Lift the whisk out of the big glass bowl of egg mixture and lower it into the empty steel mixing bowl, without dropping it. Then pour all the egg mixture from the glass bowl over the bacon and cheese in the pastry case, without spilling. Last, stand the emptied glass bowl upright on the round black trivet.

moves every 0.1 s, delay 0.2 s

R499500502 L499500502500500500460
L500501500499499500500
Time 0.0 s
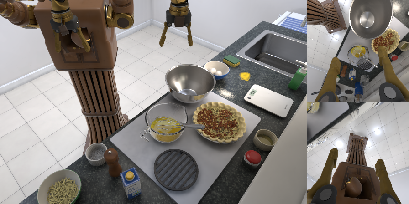C545 R424607433499600500400499498100e350557450 L526604438499600500600501502100e474528494

L501503497498498499500
L503509490496495498500
L505514482494491497500
L506521473492487496500
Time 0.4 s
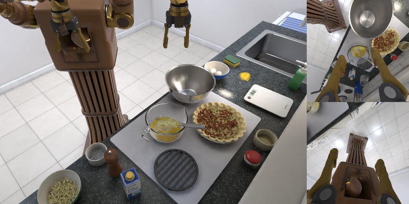C545 R424607433499600500400499498100e350558450 L526605436500600498600500504060e474528494

L508527465490484495500
L509531460488482494500
L510533457487481494500
L510533456486480493500
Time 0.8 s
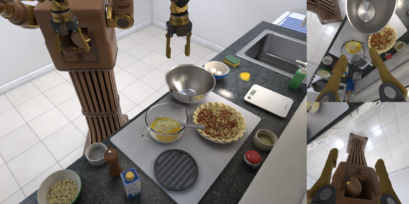C545 R424607433500600500400500498100e350558450 L528613426506599490598496520060e474531487

L510533456486480493500
L510533456486480493500
L510533456486480493500
L510533456486480493500
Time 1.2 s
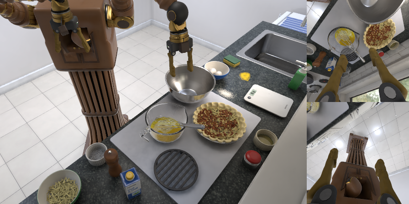C545 R424607433500600500400500498100e350558450 L532624412516596479591494541060e474536477

L510533456486480493500
L510533456485480493500
L510533456485480493500
L510531459486482494500
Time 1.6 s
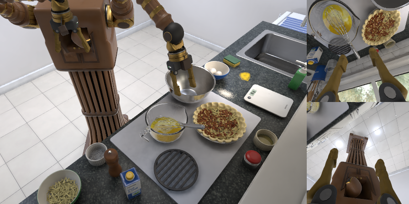C545 R424607433500600500400500498100e350558450 L535633399527592472581494558060e473542468

L509527464488484494500
L507521472490487496500
L504515480492490497500
L502509489495494498500
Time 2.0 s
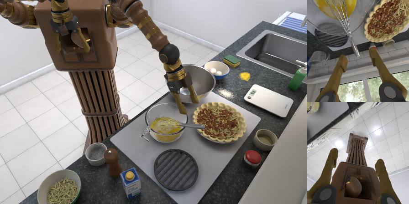C545 R424607433500600500400500498100e350558450 L538643386540585466568498574060e470554456

hold
L501501500
hold
hold
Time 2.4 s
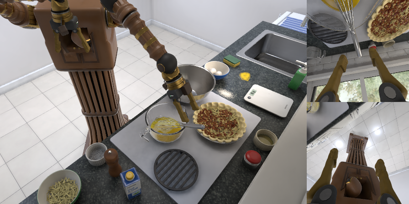C545 R424607433500600500400500498100e350558450 L539646382544583465562500578060e468560451

hold
hold
hold
L501498504
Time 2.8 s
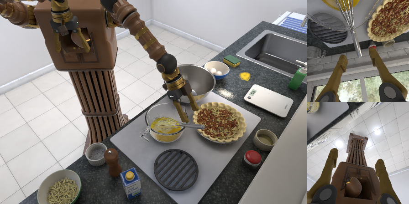C545 R424607433500600500400500498100e350558450 L539646382544583465562500578060e468560451

L502497505
hold
hold
hold
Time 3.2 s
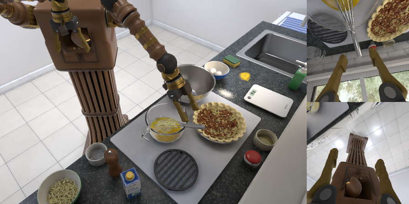C545 R424607433500600500400500498100e350558450 L539646382544583465562500578060e468560451

hold
L504503500499499500490
L508509497500499500485
L514519492
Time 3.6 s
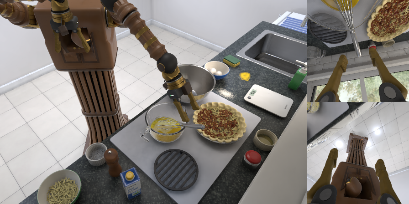C545 R424607433500600500400500498100e350558450 L539646382544583465562500578059e468560451

L519526488500499500500
L520530487
L519528489
L514522493
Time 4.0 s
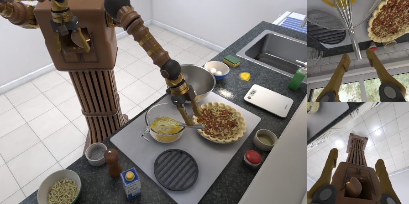C545 R424607433500600500400500498100e350558450 L544653378544583466561500579045e473568447

L510514497
L506507500
hold
L501500502
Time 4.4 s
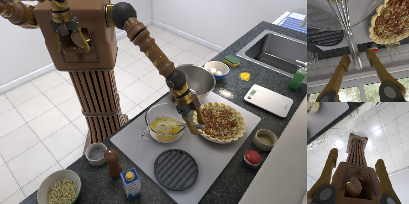C545 R424607433500600500400500498100e350558450 L548660375544583466561500579045e477574445

L500499503500500500460
L500498503500500500460
L501498503500500500460
L501498503499500500470
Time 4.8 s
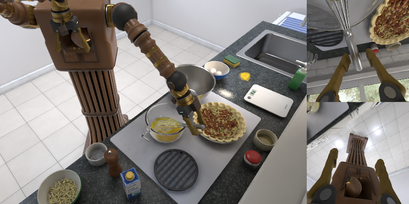C545 R424607433500600500400500498100e350558450 L548660375544583466561500579038e477574444

hold
hold
hold
hold
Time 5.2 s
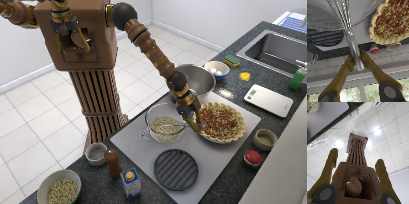C545 R424607433500600500400500498100e350558450 L548660375544583466562500579009e477574444

hold
hold
hold
L501499503
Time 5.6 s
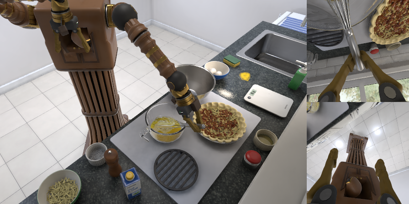C545 R424607433500600500400500498100e350558450 L548660375544583465562500579009e477574445

hold
hold
L501494503
L501489503e496519492
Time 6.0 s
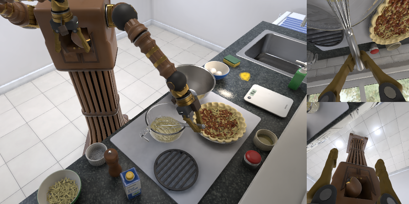C545 R424607433500600500400500498100e350558450 L548660375544583465562500579009e477574444

L500479503
L500469503
L500456503
L501447504500499501500
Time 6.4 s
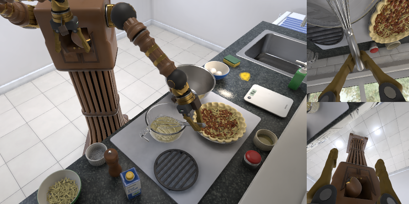C545 R424607433499600500400499498100e350557450 L548657375545583465562500579009e476574445

L502439506
L504436509
L508441517
L513449526499500501500
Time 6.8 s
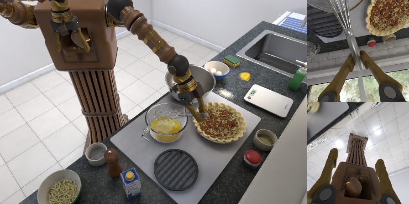C545 R424607433499600500400499498100e350557450 L548641375544583466561500579009e474567448

L519461537498500502500
L524471546498499503500
L530482555497499503500e522483518
L533490561497499503500
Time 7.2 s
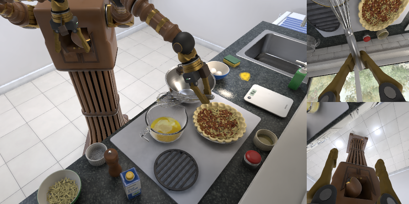C545 R424607433500600500400500498100e350557450 L552625383543583465561502579009e474556454

L535496566497499503500
L536498568497499503500
L536499570497498503500
L536499569498498503500
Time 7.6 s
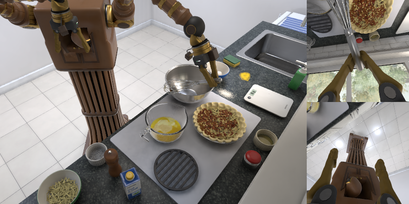C545 R424607433500600500400500498100e350558450 L563622403541583462560507579009e485543470

L535501568498499503500
L534503565498499504500
L531511559498499503500
L526518551498499503500
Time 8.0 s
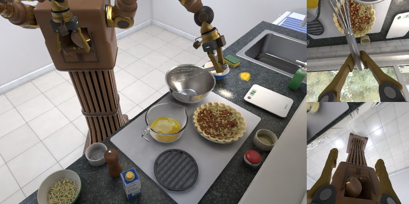C545 R424607433500600500400500498100e350558450 L574623424539583460559511580009e497538486

L521526541
L516531531499499501500
L510533521
L505532513
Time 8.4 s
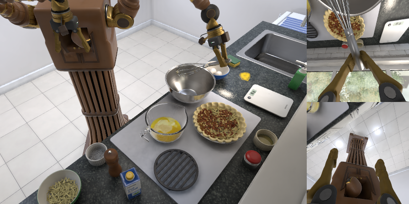C545 R424607433500600500400500498100e350558450 L581630438537583458558514580009e509539498

L502527508
L500520505
L500511503
hold
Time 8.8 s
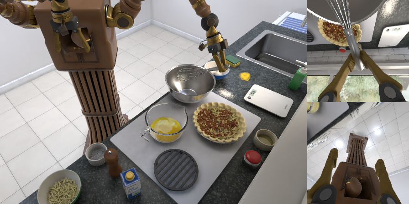C545 R424607433500600500400500498100e350558450 L583639441537583458558515580009e514543501

hold
hold
hold
hold
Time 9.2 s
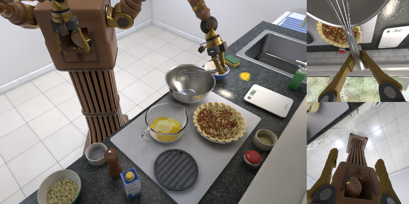C545 R424607433500600500400500498100e350558450 L583641441537583458558515580009e516544501

hold
L501497504
hold
hold
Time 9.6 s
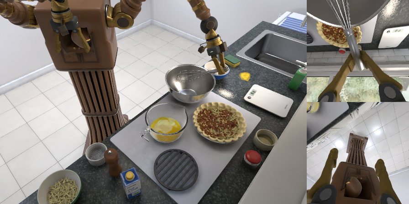C545 R424607433500600500400500498100e350558450 L583641441537583458558515580009e516544501

L500498504
hold
hold
hold
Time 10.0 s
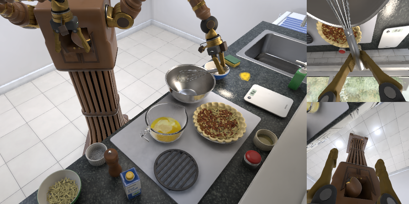C545 R424607433499600500400499498100e350558450 L583641441537583458558515580009e516544501

L500504503
L500511502
L500524502
L501535503
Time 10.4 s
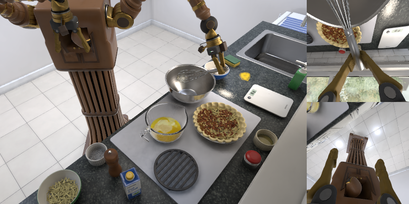C545 R424607433500600500400500498100e350558450 L583641441537583458558515580009e516544502

L501542504
L501541504
L500534504
L500525504
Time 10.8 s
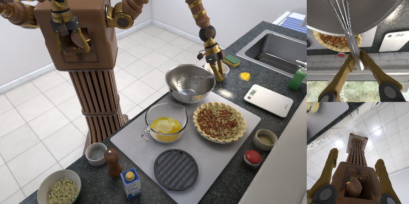C545 R424607433500600500400500498100e350558450 L583654441537583458558515580009e525552503

L500515503
L500508503499500500536
hold
L500501504
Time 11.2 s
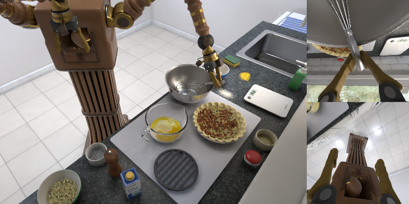C545 R424607433500600500400500498100e350558450 L583661441536583458558515580013e529557504

L501499504500500500500
hold
hold
hold
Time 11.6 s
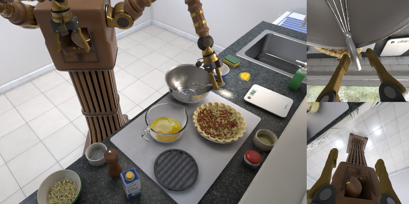C545 R424607433500600500400500498100e350558450 L583662441536583458558515580045e530557504

hold
L499493505
L496488508
L490479512500499500500
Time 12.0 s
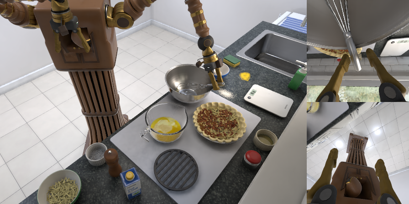C545 R424607433500600500400500498100e350558450 L583662441536583458558515580045e530557504

L484473515500497499505
L477471513499494499500
L471473509498490499500
L466482500497485499500
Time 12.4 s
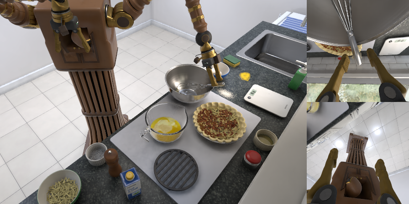C545 R424607433499600500400499498100e350558450 L578655444538583459556515581050e524551507

L462492493497480499500e468485456
L459500488497477499500
L457504486497476499500
L456506485497475499500
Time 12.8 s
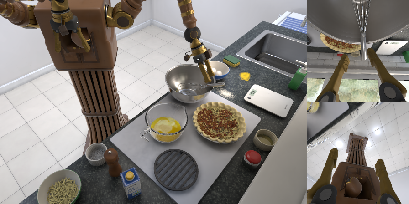C545 R424607433499600500400499498100e350558450 L569651443545581462543517589050e518545505

L456507485496475499500
L456508485496475499500e456507432
L456508485496475499500e453510435
L456508485496475499500e450513437
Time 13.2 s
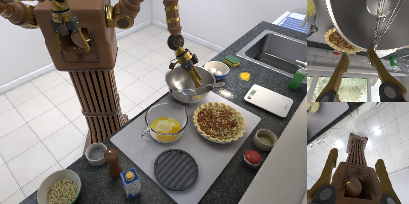C545 R424607433499600500400499498100e350558450 L553653436556579474515521597050e507542488

L456508485496476499500e450516441
L455508484496476498500e453519446
L455508484496476498500e460522453
L455507483496475499500e467524459
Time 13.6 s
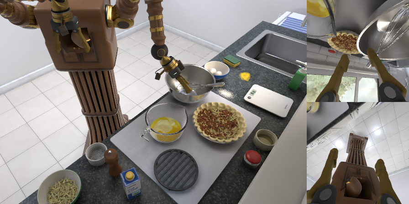C545 R424607433499600500400499498100e350558450 L541655430561578485492525597050e497543476

L454507483496475499500
L454507483496475500500
L454508484496475499500
L454508484496475499500
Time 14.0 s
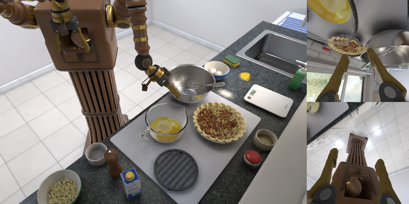C545 R424607433499600500400499498100e350558450 L526658423565576501464530588050e482549463

L455508484496476499500
L458507485496478500500
L463506487497480500500
L471504491497485500500
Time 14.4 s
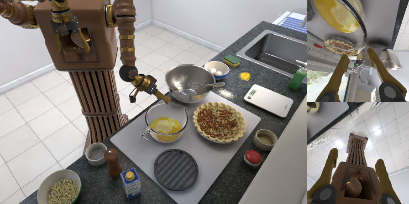C545 R424607433499600500400499498100e350558450 L512660417564575515443534575050e477555456

L480503494498489500500
L488501497
hold
hold
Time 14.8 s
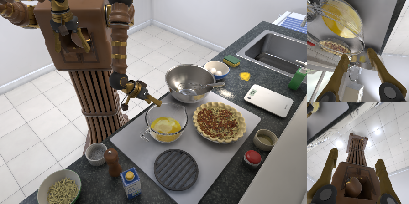C545 R424607433500600500400500498100e350558450 L504662414562576522433536565050e474559453

L500499502
hold
hold
hold
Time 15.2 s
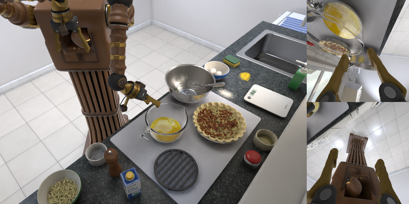C545 R424607433500600500400500498100e350558450 L503662414561576523432536564050e474559452

hold
L501500501
hold
hold
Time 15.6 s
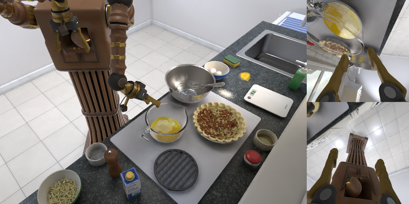C545 R424607433500600500400500498100e350558450 L504662414561576523432536564050e474559452

hold
hold
L500505502
L499513502500500500495
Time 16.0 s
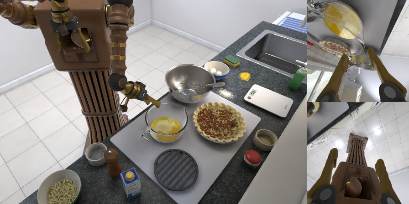C545 R424607433500600500400500498100e350558450 L504662413561576523432536564050e474559452

L499526502
L499535501e494540477
L500540501
L500539502
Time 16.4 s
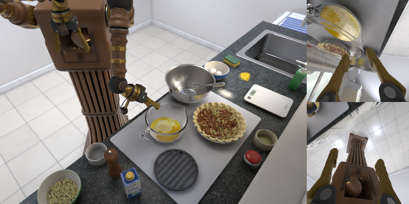C545 R424607433500600500400500498100e350558450 L503668413561576523432535564045e473564449

L500532502
L500523502
L500514502
hold
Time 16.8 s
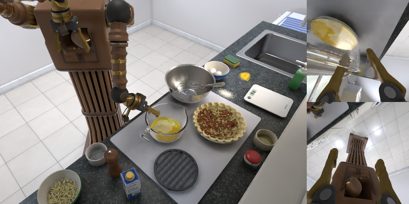C545 R424607433500600500400500498100e350558450 L504680413561576523432535564045e472572445

hold
L499499502500500500460
L499499502500500500460
L499499502500500500460
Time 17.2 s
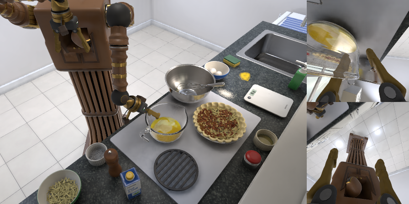C545 R424607433500600500400500498100e350558450 L504681413561576523432535564045e472573444

L500499502500501500465
hold
hold
L500499503499500499500
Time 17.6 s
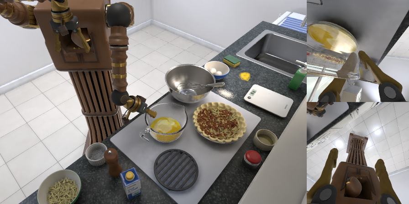C545 R424607433500600500400500498100e350558450 L503681413561576523432535565006e472573444

hold
hold
hold
L500498502498498499500
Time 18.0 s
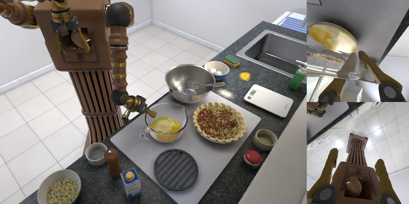C545 R424607432500600500400500498100e350558450 L503681413562576523433535565005e472573444

L500497502497498498500
L501495502495497497500
L501492502493497496500
L502486503491497496500
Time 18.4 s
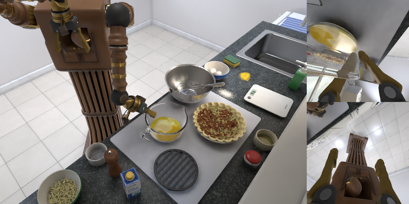C545 R424607432499600500400499498100e350558450 L503681413562575522433537564005e471573444

L502480503489497497500
L503473503488498499500
L502466502488499500500
L505458502488499502500e505473515
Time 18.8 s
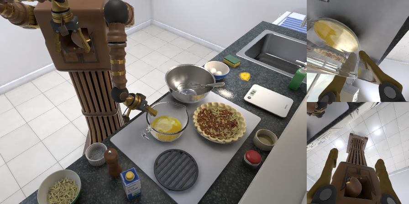C545 R424607432499600500400499498100e350558450 L504678414562576518431542558008e470569446

L505452502489500504500e511471519
L509453499489500507500e520474520
L514457496489499508500e527480519
L520465490489498509500
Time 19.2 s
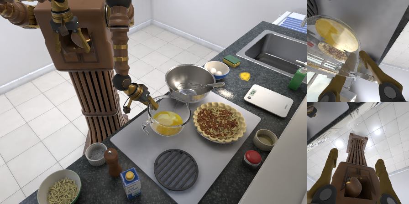C545 R424607432499600500400499498100e350558450 L505667414558581512428543554009e472559452

L526471485489496509500
L532478478488495509500
L536484474487493509500
L540489470486492509500
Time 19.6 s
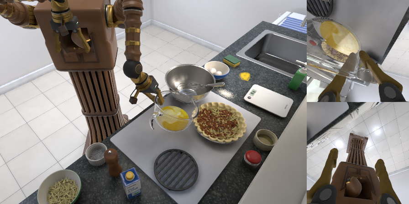C545 R424607432500600500400500498100e350558450 L513657409545589505420537548009e488551463

L542492468486491508500
L543493467486491508500
L542493468486491508500
L540493471486492507500
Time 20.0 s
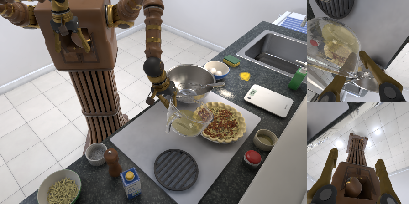C545 R424607432500600500400500498100e350558450 L524656400534594499413532537009e500555465

L536493474487493506500
L531492478489494505500
L524492482491495503500
L517492488492496502500
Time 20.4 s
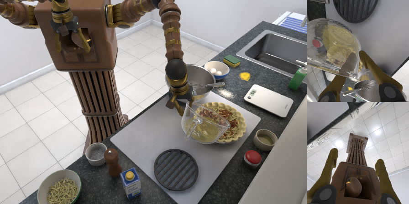C545 R424607432499600500400499498100e350558450 L538656390522597491406524525008e514566467

L511492492
L505492497495499498500
L502493500
L500493502
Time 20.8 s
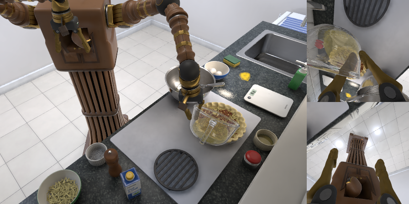C545 R424607432499600500400499498100e350558450 L543656386517598486404520520008e517571466

hold
hold
hold
hold
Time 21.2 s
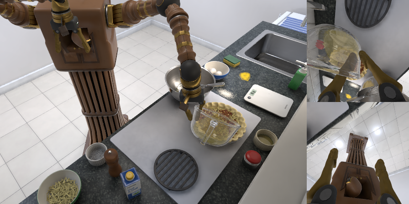C545 R424607432499600500400499498100e350558450 L544656386517597486404520520008e517571466

hold
L498493503
hold
hold
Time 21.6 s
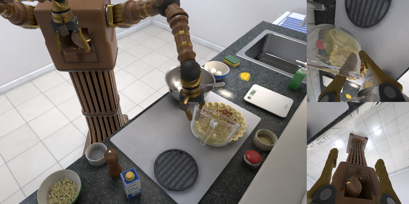C545 R424607432499600500400499498100e350558450 L544656386517597486404520520008e517571466

hold
hold
hold
hold
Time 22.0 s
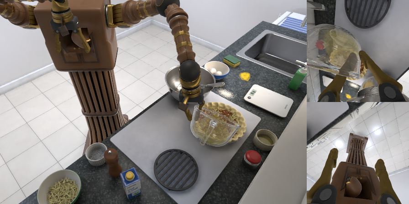C545 R424607432499600500400499498100e350558450 L543656385517597486404520520008e517571466

hold
hold
hold
hold
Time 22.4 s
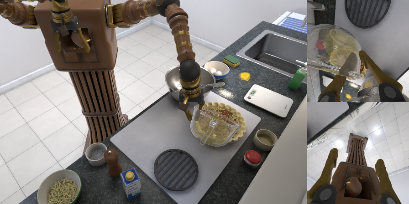C545 R424607432499600500400499498100e350558450 L543656385517597486404520520008e517571466

hold
hold
hold
hold
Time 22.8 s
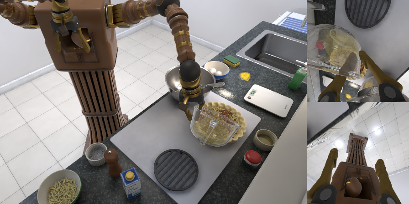C545 R424607432499600500400499498100e350558450 L543656385517597486404520520008e517571466

L500492504497500497500
L500492504495501498500
L501491504493502499500
L502491504491503501500e501507494
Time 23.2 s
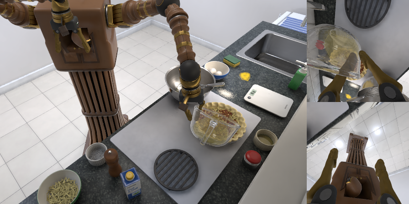C545 R424607432499600500400499498100e350558450 L543656385517597485404520520008e517571467

L504490504488503502500
L505490504486504504500
L507489503484504504500
L508489504484503505500
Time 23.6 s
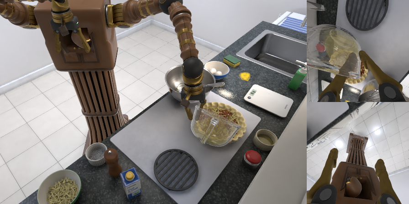C545 R424607432499600500400499498100e350558450 L544655385512597477404517521008e520570470

L508489503484502504500
L508489504485500504500
L507490504486500503500
L506491505488499502500
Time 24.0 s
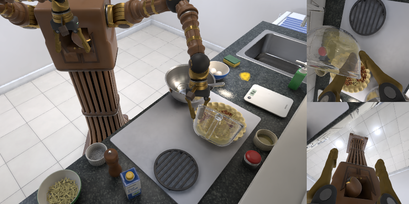C545 R424607432499600500400499498100e350558450 L547654385503592461403512522007e529573480

L505491505489499501500
L504492505489499500500
L504491505489499499500
L505491506490498498500
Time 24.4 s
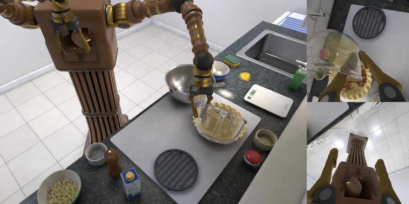C545 R424607432499600500400499498100e350558450 L549654385498587451402509520006e534576486

L505490507491498498500
L505490507491498499500
L505489506491499499500
L505489507492499499500
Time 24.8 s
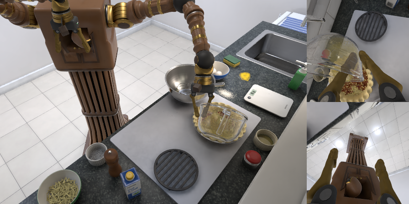C545 R424607432499600500400499498100e350558450 L550653386498582443402509517008e536577491

L505488507492499499500
L505488508492498498500
L504488508492499499500
L504488508492499499500
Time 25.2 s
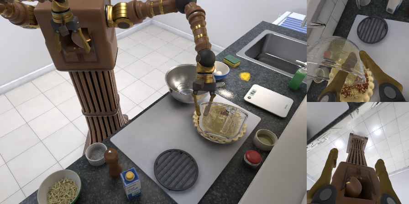C545 R424607432499600500400499498100e350558450 L552651386496578437401508515010e539580495

L505488508493499499500
L505488509493498499500
L505488510493498499500
L504488510492498500500
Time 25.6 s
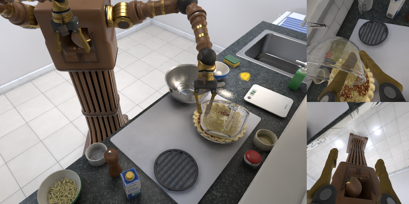C545 R424607432499600500400499498100e350558450 L553650387495574433401507514010e541582498

L505487510492498500500
L505488510492498500500e502509494
L505487511492498500500e501506494
L505487512492498499500e501505495
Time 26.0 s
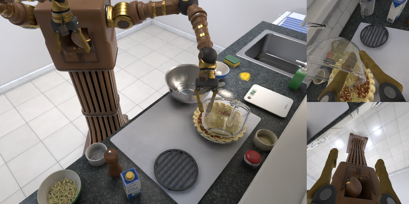C545 R424607432499600500400499498100e350558450 L555648388494568427401504511010e543586504

L505487513492498499500e501504495
L505487514493499499500e502507496
L505487514492499500500e502507495
L505487514492498500500e501505498
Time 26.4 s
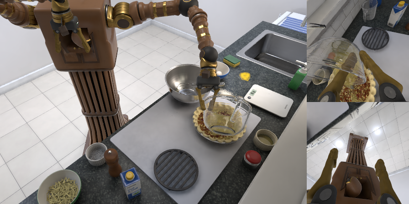C545 R424607432499600500400499498100e350558450 L556647389494563423400502510010e544589508

L505487514492498500500e500502498
L505487513493498500500e499497493
L506487512494499498500e499497489
L507487510494500497500e498494487
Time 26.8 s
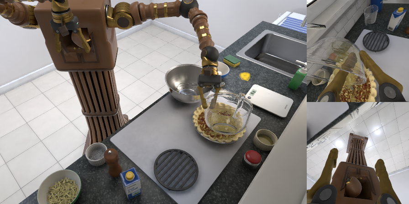C545 R424607432499600500400499498100e350558450 L558646390493558419400500508010e545592510

L507486510494501496500e499498488
L506485510494501497500e500502489
L455532527503510512500e505539499
L453514524495508522500e506569512
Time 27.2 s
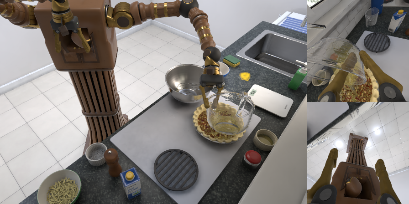C545 R424607432499600500400499498100e350557450 L560646390492555417400500509010e545592511

L472490520483499527500e502589522
L516443514476489516500e498566524
L532453520480488500500e497536518
L526472516488493484500e499508502
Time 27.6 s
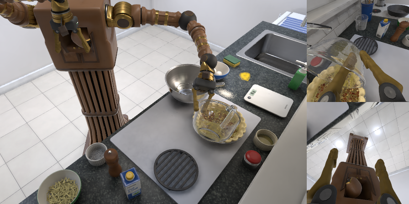C545 R424607432499600500400499498100e350558450 L553647392479543412403477512012e546617518

L513495514494498481500
R498500501 L505499511494500487500
L501496510494500494500e501498493
L498493511493500498500e501498493
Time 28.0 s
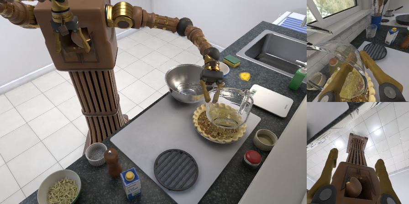C545 R424607432499600500400499498100e350557450 L561642395490536407401492507011e544623523

L497492510493500499500e502495491
L498493509493500499500e501497492
L497494509493500500500
L497494509
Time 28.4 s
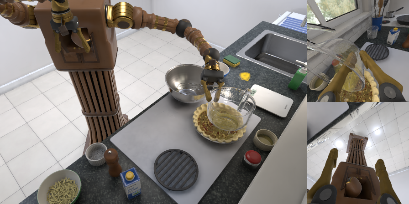C545 R424607432499600500400499498100e350558450 L562641396490532406401492507011e544625525

L496495508495500499500
hold
L496495505497501498500
L496495505
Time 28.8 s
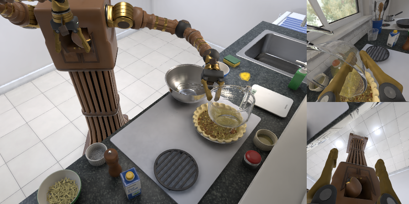C545 R424607432499600500400499498100e350558450 L563641397491527404401491507011e543627526

hold
hold
hold
hold
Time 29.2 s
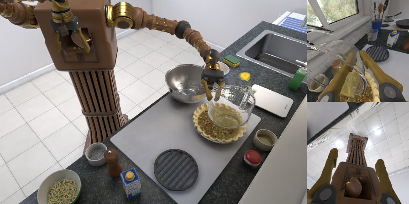C545 R424607432499600500400499498100e350558450 L563641397490527404401491508012e543627526

hold
L496494506
hold
hold
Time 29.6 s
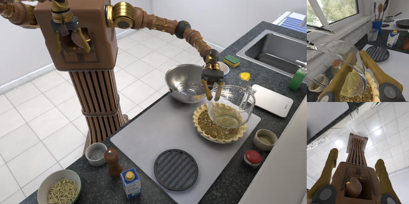C545 R424607432499600500400499498100e350558450 L563640397490527404401491508012e543627526

hold
hold
hold
hold
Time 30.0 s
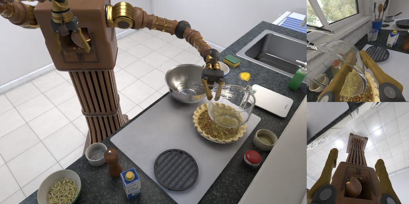C545 R424607432499600500400499498100e350558450 L563640398490527404401491508012e543628526

hold
hold
hold
hold
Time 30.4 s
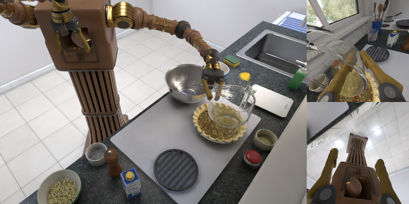C545 R424607432499600500400499498100e350558450 L563640398490527404401491508012e543628526

hold
hold
hold
hold
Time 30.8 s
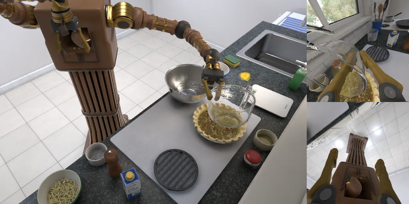C545 R424607432499600500400499498100e350558450 L563640398490527404401491508012e543628526

hold
hold
hold
hold
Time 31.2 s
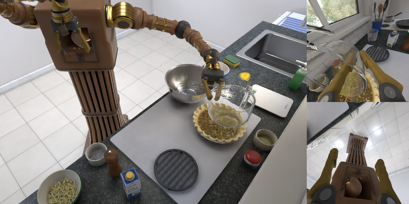C545 R424607432499600500400499498100e350558450 L563640398490527404401491508012e543628526

hold
hold
hold
hold
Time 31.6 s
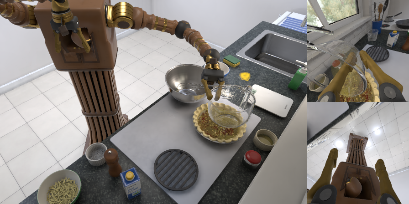C545 R424607432499600500400499498100e350558450 L563640398490527404401491508012e543628526

L495496505498500499500
hold
hold
hold
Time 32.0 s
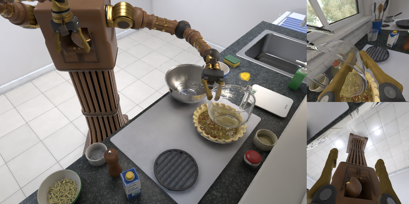C545 R424607432499600500400499498100e350558450 L563640398490527404401491508012e543628526

hold
hold
hold
hold
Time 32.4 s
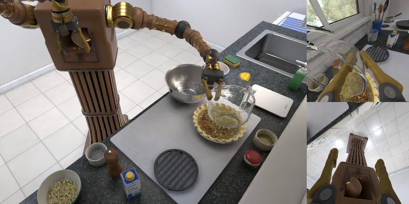C545 R424607432499600500400499498100e350558450 L563640398490526404401490507012e543628526

hold
hold
hold
hold
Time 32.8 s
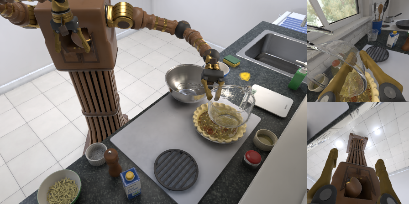C545 R424607432499600500400499498100e350558450 L563640398490526404401490507012e543628526

hold
hold
hold
hold
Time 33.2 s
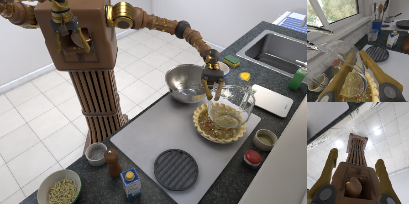C545 R424607432499600500400499498100e350558450 L563640398490526404401490507012e543628526

hold
hold
hold
hold
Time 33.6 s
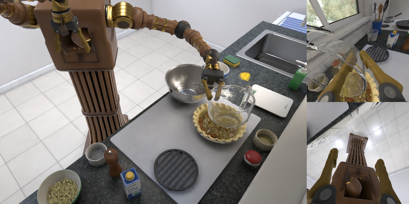C545 R424607432499600500400499498100e350558450 L563640398490526404401490507012e543628526

hold
hold
hold
hold
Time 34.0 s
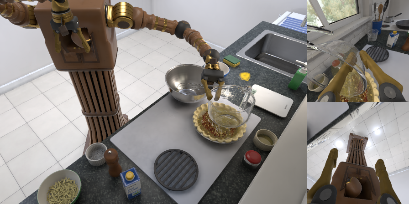C545 R424607432499600500400499498100e350558450 L563640398490526404401490507012e543628526

hold
hold
hold
L496494504498499498500
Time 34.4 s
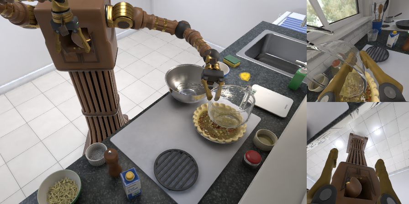C545 R424607432499600500400499498100e350558450 L563640398490526404401490507012e543628526

L497494503497498499500
L499492500496495500500
L502492498495491501500
L504491497494488502500
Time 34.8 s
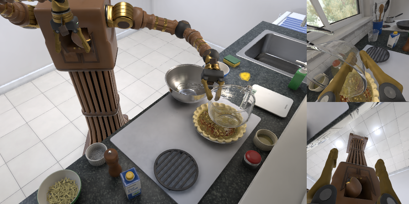C545 R424607432499600500400499498100e350558450 L563640397492525404401489505012e543627526

L506490497492486503500
L505488497491486504500
L504487498491487504500
L504487497491487504500
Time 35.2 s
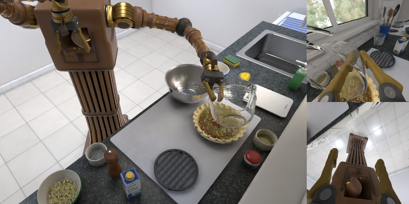C545 R424607432499600500400499498100e350558450 L566639395504520402401485493012e544624526

L505488497491486504500
L505489497491486503500
L506489499492486503500
L507489501491486503500
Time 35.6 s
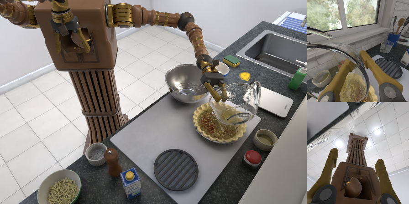C545 R424607432499600500400499498100e350558450 L570637392520510402405477479012e546614523

L509489503491486502500
L508490504490487502500
L508489503490488502500
L508490504489489502500
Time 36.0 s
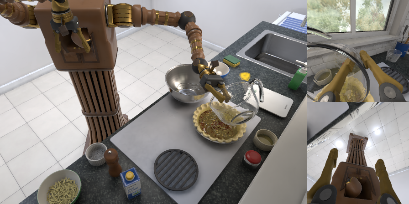C545 R424607432499600500400499498100e350558450 L573636391532503405410470468012e546612521

L508489504489489501500
L508490505488490501500
L507490506488490501500
L506491507487491501500
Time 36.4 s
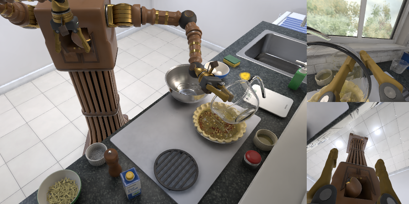C545 R424607432499600500400499498100e350557450 L576634391544493410416462461012e546609516

L506490508487491500500e495484460
L505491510487492500500
L503490513487492499500
L501491514487493499500
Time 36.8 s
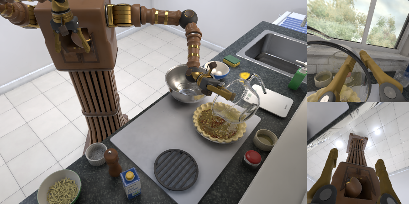C545 R424607432499600500400499498100e350558450 L578632392554481418422453459011e546606509

L499491515488494498500
L498492512491496498500
L499493510493497497500
L500494508
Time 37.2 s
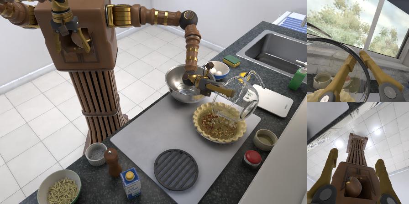C545 R424607432499600500400499498100e350558450 L578631396560471425425447460010e546605505

hold
hold
hold
L500496503501500498500
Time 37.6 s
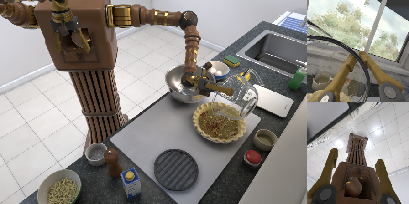C545 R424607432499600500400499498100e350558450 L578631397561468427425446461009e545605505

hold
L500495503
hold
hold
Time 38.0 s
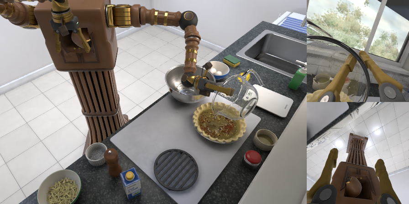C545 R424607432499600500400499498100e350558450 L578631397561469427426446461009e545605505

hold
L499495503501500498500
hold
hold
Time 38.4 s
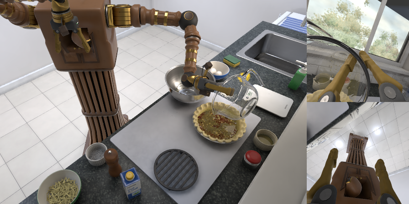C545 R424607432499600500400499498100e350558450 L578631397561469427426446461009e545605505

L500495504
hold
hold
hold
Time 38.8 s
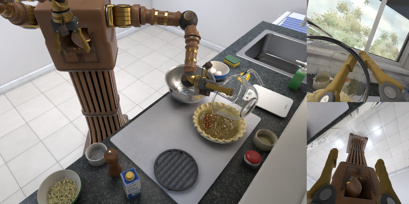C545 R424607432499600500400499498100e350558450 L578631397561470427426446461009e546605505

hold
hold
hold
hold
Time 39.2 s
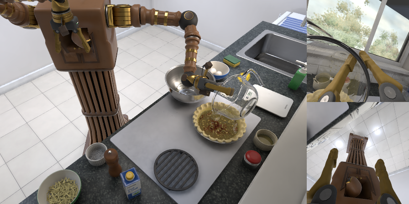C545 R424607432499600500400499498100e350558450 L578631397561470427426446461009e546605505

hold
hold
hold
hold
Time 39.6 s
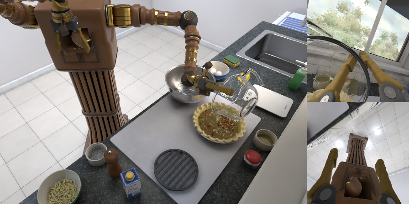C545 R424607432499600500400499498100e350558450 L578631397561470427426446461009e546605505

hold
hold
hold
hold
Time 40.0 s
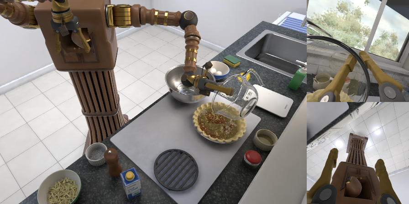C545 R424607432499600500400499498100e350558450 L578631397561470427426446461009e546605505

L498496501502500497500
L496497497504501496500
L492499491507502494500
L488501486510504492500
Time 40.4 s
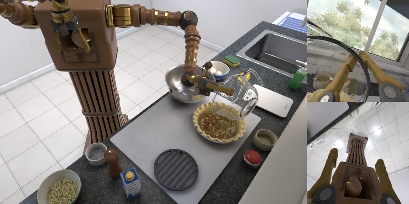C545 R424607432499600500400499498100e350558450 L578631397561470427426446460009e546605505

L484503479514506490500
L480505475518507489500
L478505472520508488500
L476505473522509487500
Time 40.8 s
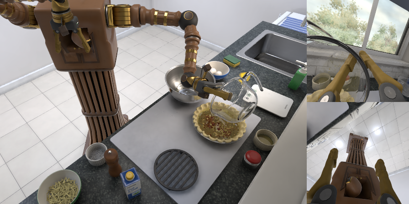C545 R424607432499600500400499498100e350558450 L573633390554476420420457458009e545604502

L476504476522509486500
L476503481523509486500
L477501486523509486500
L477499489523509486500
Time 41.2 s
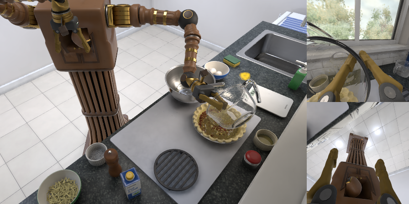C545 R424607432499600500400499498100e350558450 L567636381546489412413474458010e544601499

L476499492522510486500
L475500494522510485500
L474502495522509485500
L471503494522509485500e477457458
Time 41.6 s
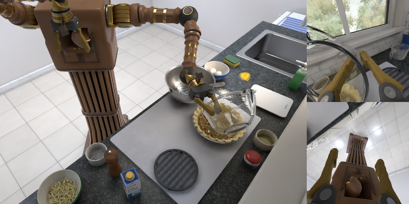C545 R424607432499600500400499498100e350558450 L560638376536507407407494464011e544598499

L469505494521509486500e462440443
L468507494521510486500e447433431
L469507495521509485500e436437427
L471506495521509485500e432450431
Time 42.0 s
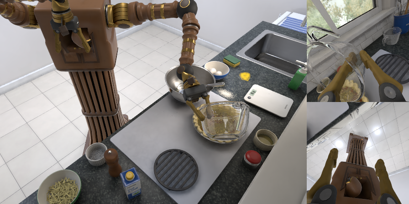C545 R424607432499600500400499498100e350558450 L549642372526529408404514477012e537581489

L471506496521509485500e432464436
L470507496521508485500e432475441
L469508496521509485500e433486444
L468508495520509485500e435494449
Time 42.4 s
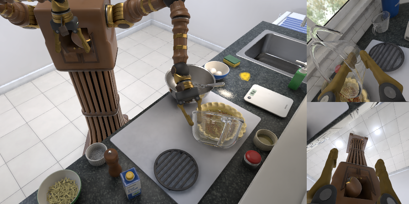C545 R424607432499600500400499498100e350558450 L541646370521546414404528491013e524567477

L469508496520509485500e439502452
L469509497520509485500e445507458
L469508497520509485500e453512462
L469509497519509485500e462517467
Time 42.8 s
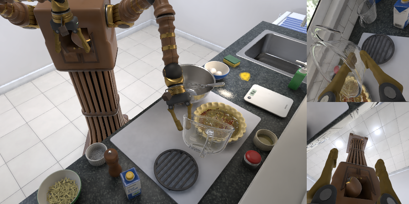C545 R424607432499600500400499498100e350558450 L530651367519565427409540512013e503559463

L468508496519510485500e472522470
L469509497519509484500e479527471
L471507495520509482500e480531470
L474505496517508483500e482533471
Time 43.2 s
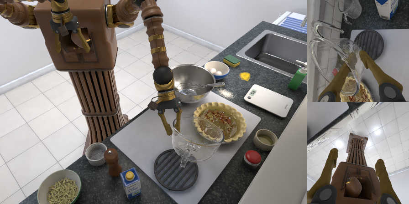C545 R424607432499600500400499498100e350558450 L520655365518578440415543530010e496560459

L475504498515508487500e483534472
L479504501513506489500e484534474
L484501501509505492500e486531477
L488499501505504494500e488528480
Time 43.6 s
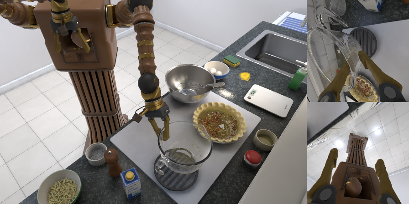C545 R424607432499600500400499498100e350558450 L512658362526586456425547547005e491564453

Le491525484
Le493523486
Le494521487
L500495504498500497500e495519486
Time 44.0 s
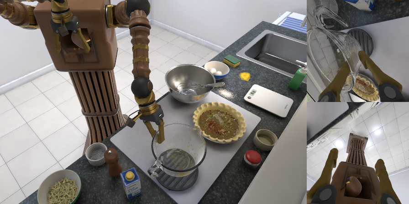C545 R424607432499600500400499498100e350558451 L509660361527589463429545554005e488568451

Le495520487
Le495520487
Le496519488
Le495520488
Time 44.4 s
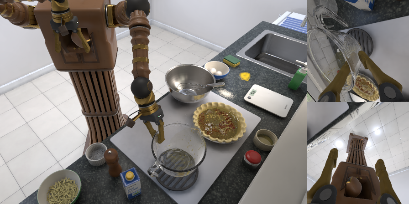C545 R424607432499600500400499498100e350558451 L509660361528589463429545554005e488568450

Le495520488
Le494520488
Le494520488
Le494520488
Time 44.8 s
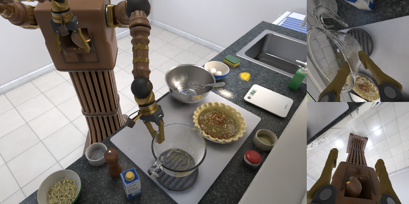C545 R424607432499600500400499498100e350558451 L509660362528589463429545554005e488568450

Le494520488
Le494520488
Le494520488
Le494520488
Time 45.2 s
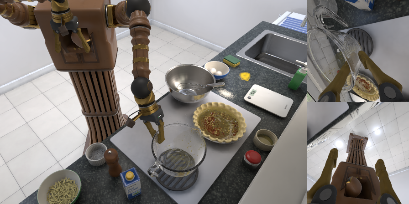C545 R424607432499600500400499498100e350558451 L509660361528589463429545554005e489568450

Le494520488
Le494520488
Le494520488
Le494520488
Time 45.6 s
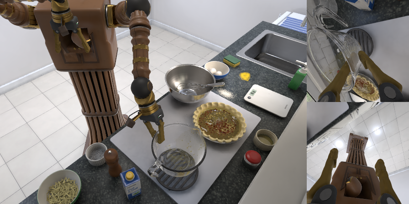C545 R424607432499600500400499498100e350558451 L509660361528589463429545554005e489568450

Le494520488
Le494520488
Le494520488
Le494520488
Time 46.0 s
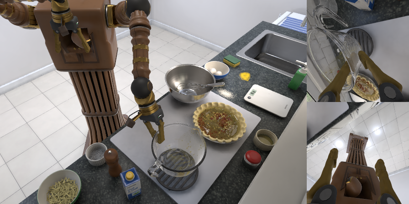C545 R424607432499600500400499498100e350558451 L509660361528589463429545554005e489568450

Le494520488
Le494520488
Le494520488
Le494520488
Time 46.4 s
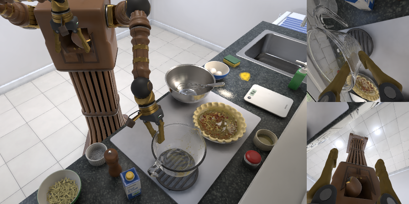C545 R424607432499600500400499498100e350558451 L509660361528589463429545554005e489568450

Le494520488
Le494520488
Le494520488
Le494520488
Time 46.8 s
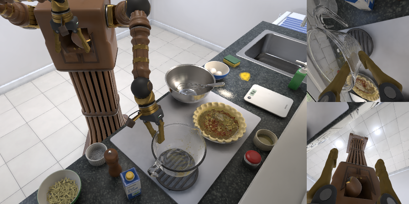C545 R424607432499600500400499498100e350558451 L509660361528589463429545554005e489568450

Le494520488
Le494520488
L499499504e493521486
L500504504496500498500e493523485
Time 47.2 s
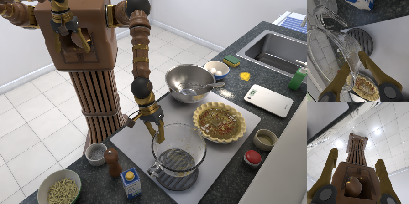C545 R424607432499600500400499498100e350558451 L509660361528589463429545554005e489568450

L500515505495500498500e493527483
L501523505495500498500e493531481
L501528505495500498500e492535480
L500528505495500498500e492536480
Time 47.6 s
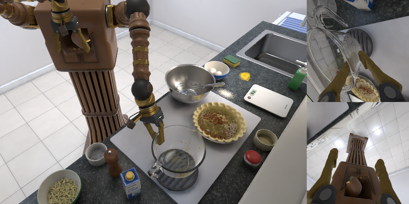C545 R424607432499600500400499498100e350558451 L509665362528588461429546553005e488570449

L500522504e492534482
L499515505e493531485
L499508504e494528487
L500506503499501500539e497526490
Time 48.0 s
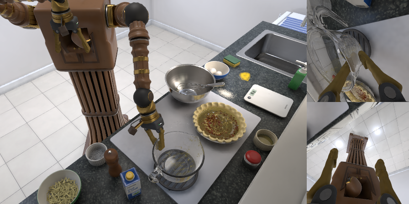C545 R424607432499600500400499498100e350558450 L509674362527587459428547552005e487575446

L500502503e496523490
hold
hold
hold
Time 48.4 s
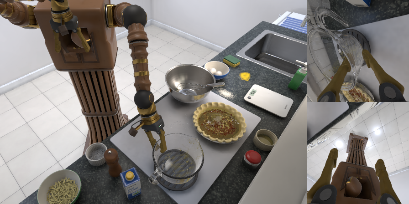C545 R423607433500600500400500498100e350558450 L509675362527587459429547552043e485576445

hold
hold
L498499503500500500500
hold
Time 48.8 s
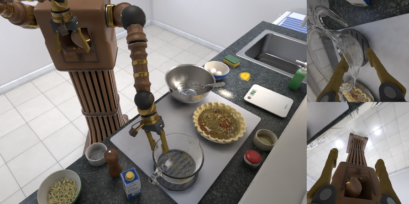C545 R423607433500600500400500498100e350558450 L510676362527587458429547552045e484576445

hold
hold
hold
hold
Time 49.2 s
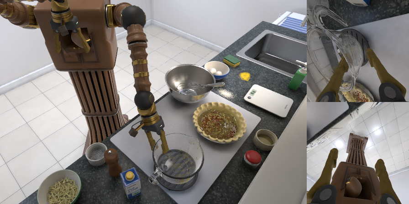C545 R424607433500600500400500498100e350558450 L510676362527587459428547552045e485576445

hold
L499500502
hold
hold
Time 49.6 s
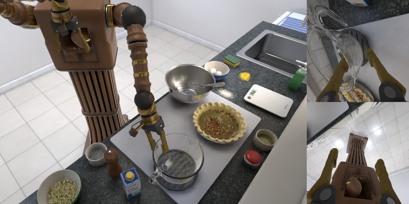C545 R424607433500600500400500498100e350558450 L510676362527587459428547552045e485576445

hold
hold
L498495503
L498489503
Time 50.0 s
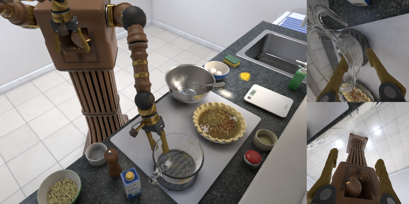C545 R424607433500600500400500498100e350558450 L510676362527587459428547552045e485577445

L498477503
L498466503
L497454504
L496445507500500500540
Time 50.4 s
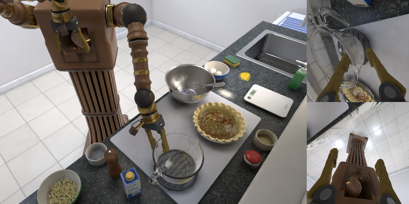C545 R424607433500600500400500498100e350558450 L510671362527587459428547552045e486573447

L493440511500500500540
L492440515500500500540e500478513
L490446517500500499534e497480512
L489454518e495485509
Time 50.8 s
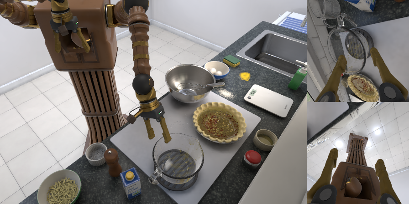C545 R424607433499600500400499498100e350558450 L508654364526587459428546552086e487561454

L490466516e497493504
L493476513e498501499
L496486509500500500500
hold
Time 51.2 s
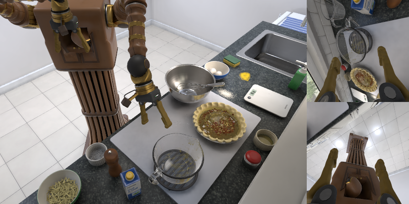C545 R423607433499600500400499498100e350558450 L505641368527587458429547552100e485552460

hold
hold
hold
hold
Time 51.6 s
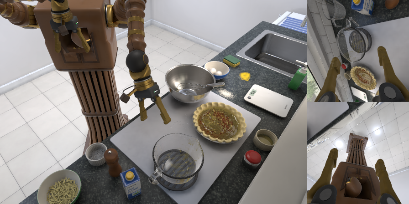C545 R424607433500600500400500498100e350558450 L505640369527587458428547552100e485551462

hold
hold
hold
hold
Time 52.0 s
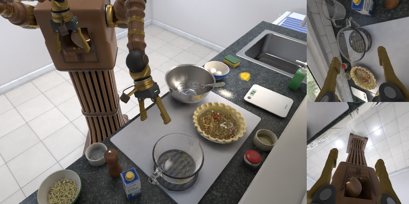C545 R424607433500600500400500498100e350558450 L505640369527587459428547552100e485551462

hold
hold
hold
hold
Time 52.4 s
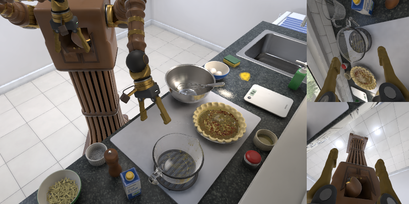C545 R424607433500600500400500498100e350558450 L505640369527587459428547552100e485551462

hold
hold
hold
hold
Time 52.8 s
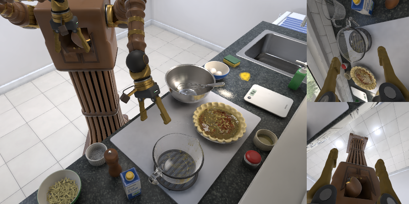C545 R424607433500600500400500498100e350558450 L505640369527587459428547552100e485551462

done
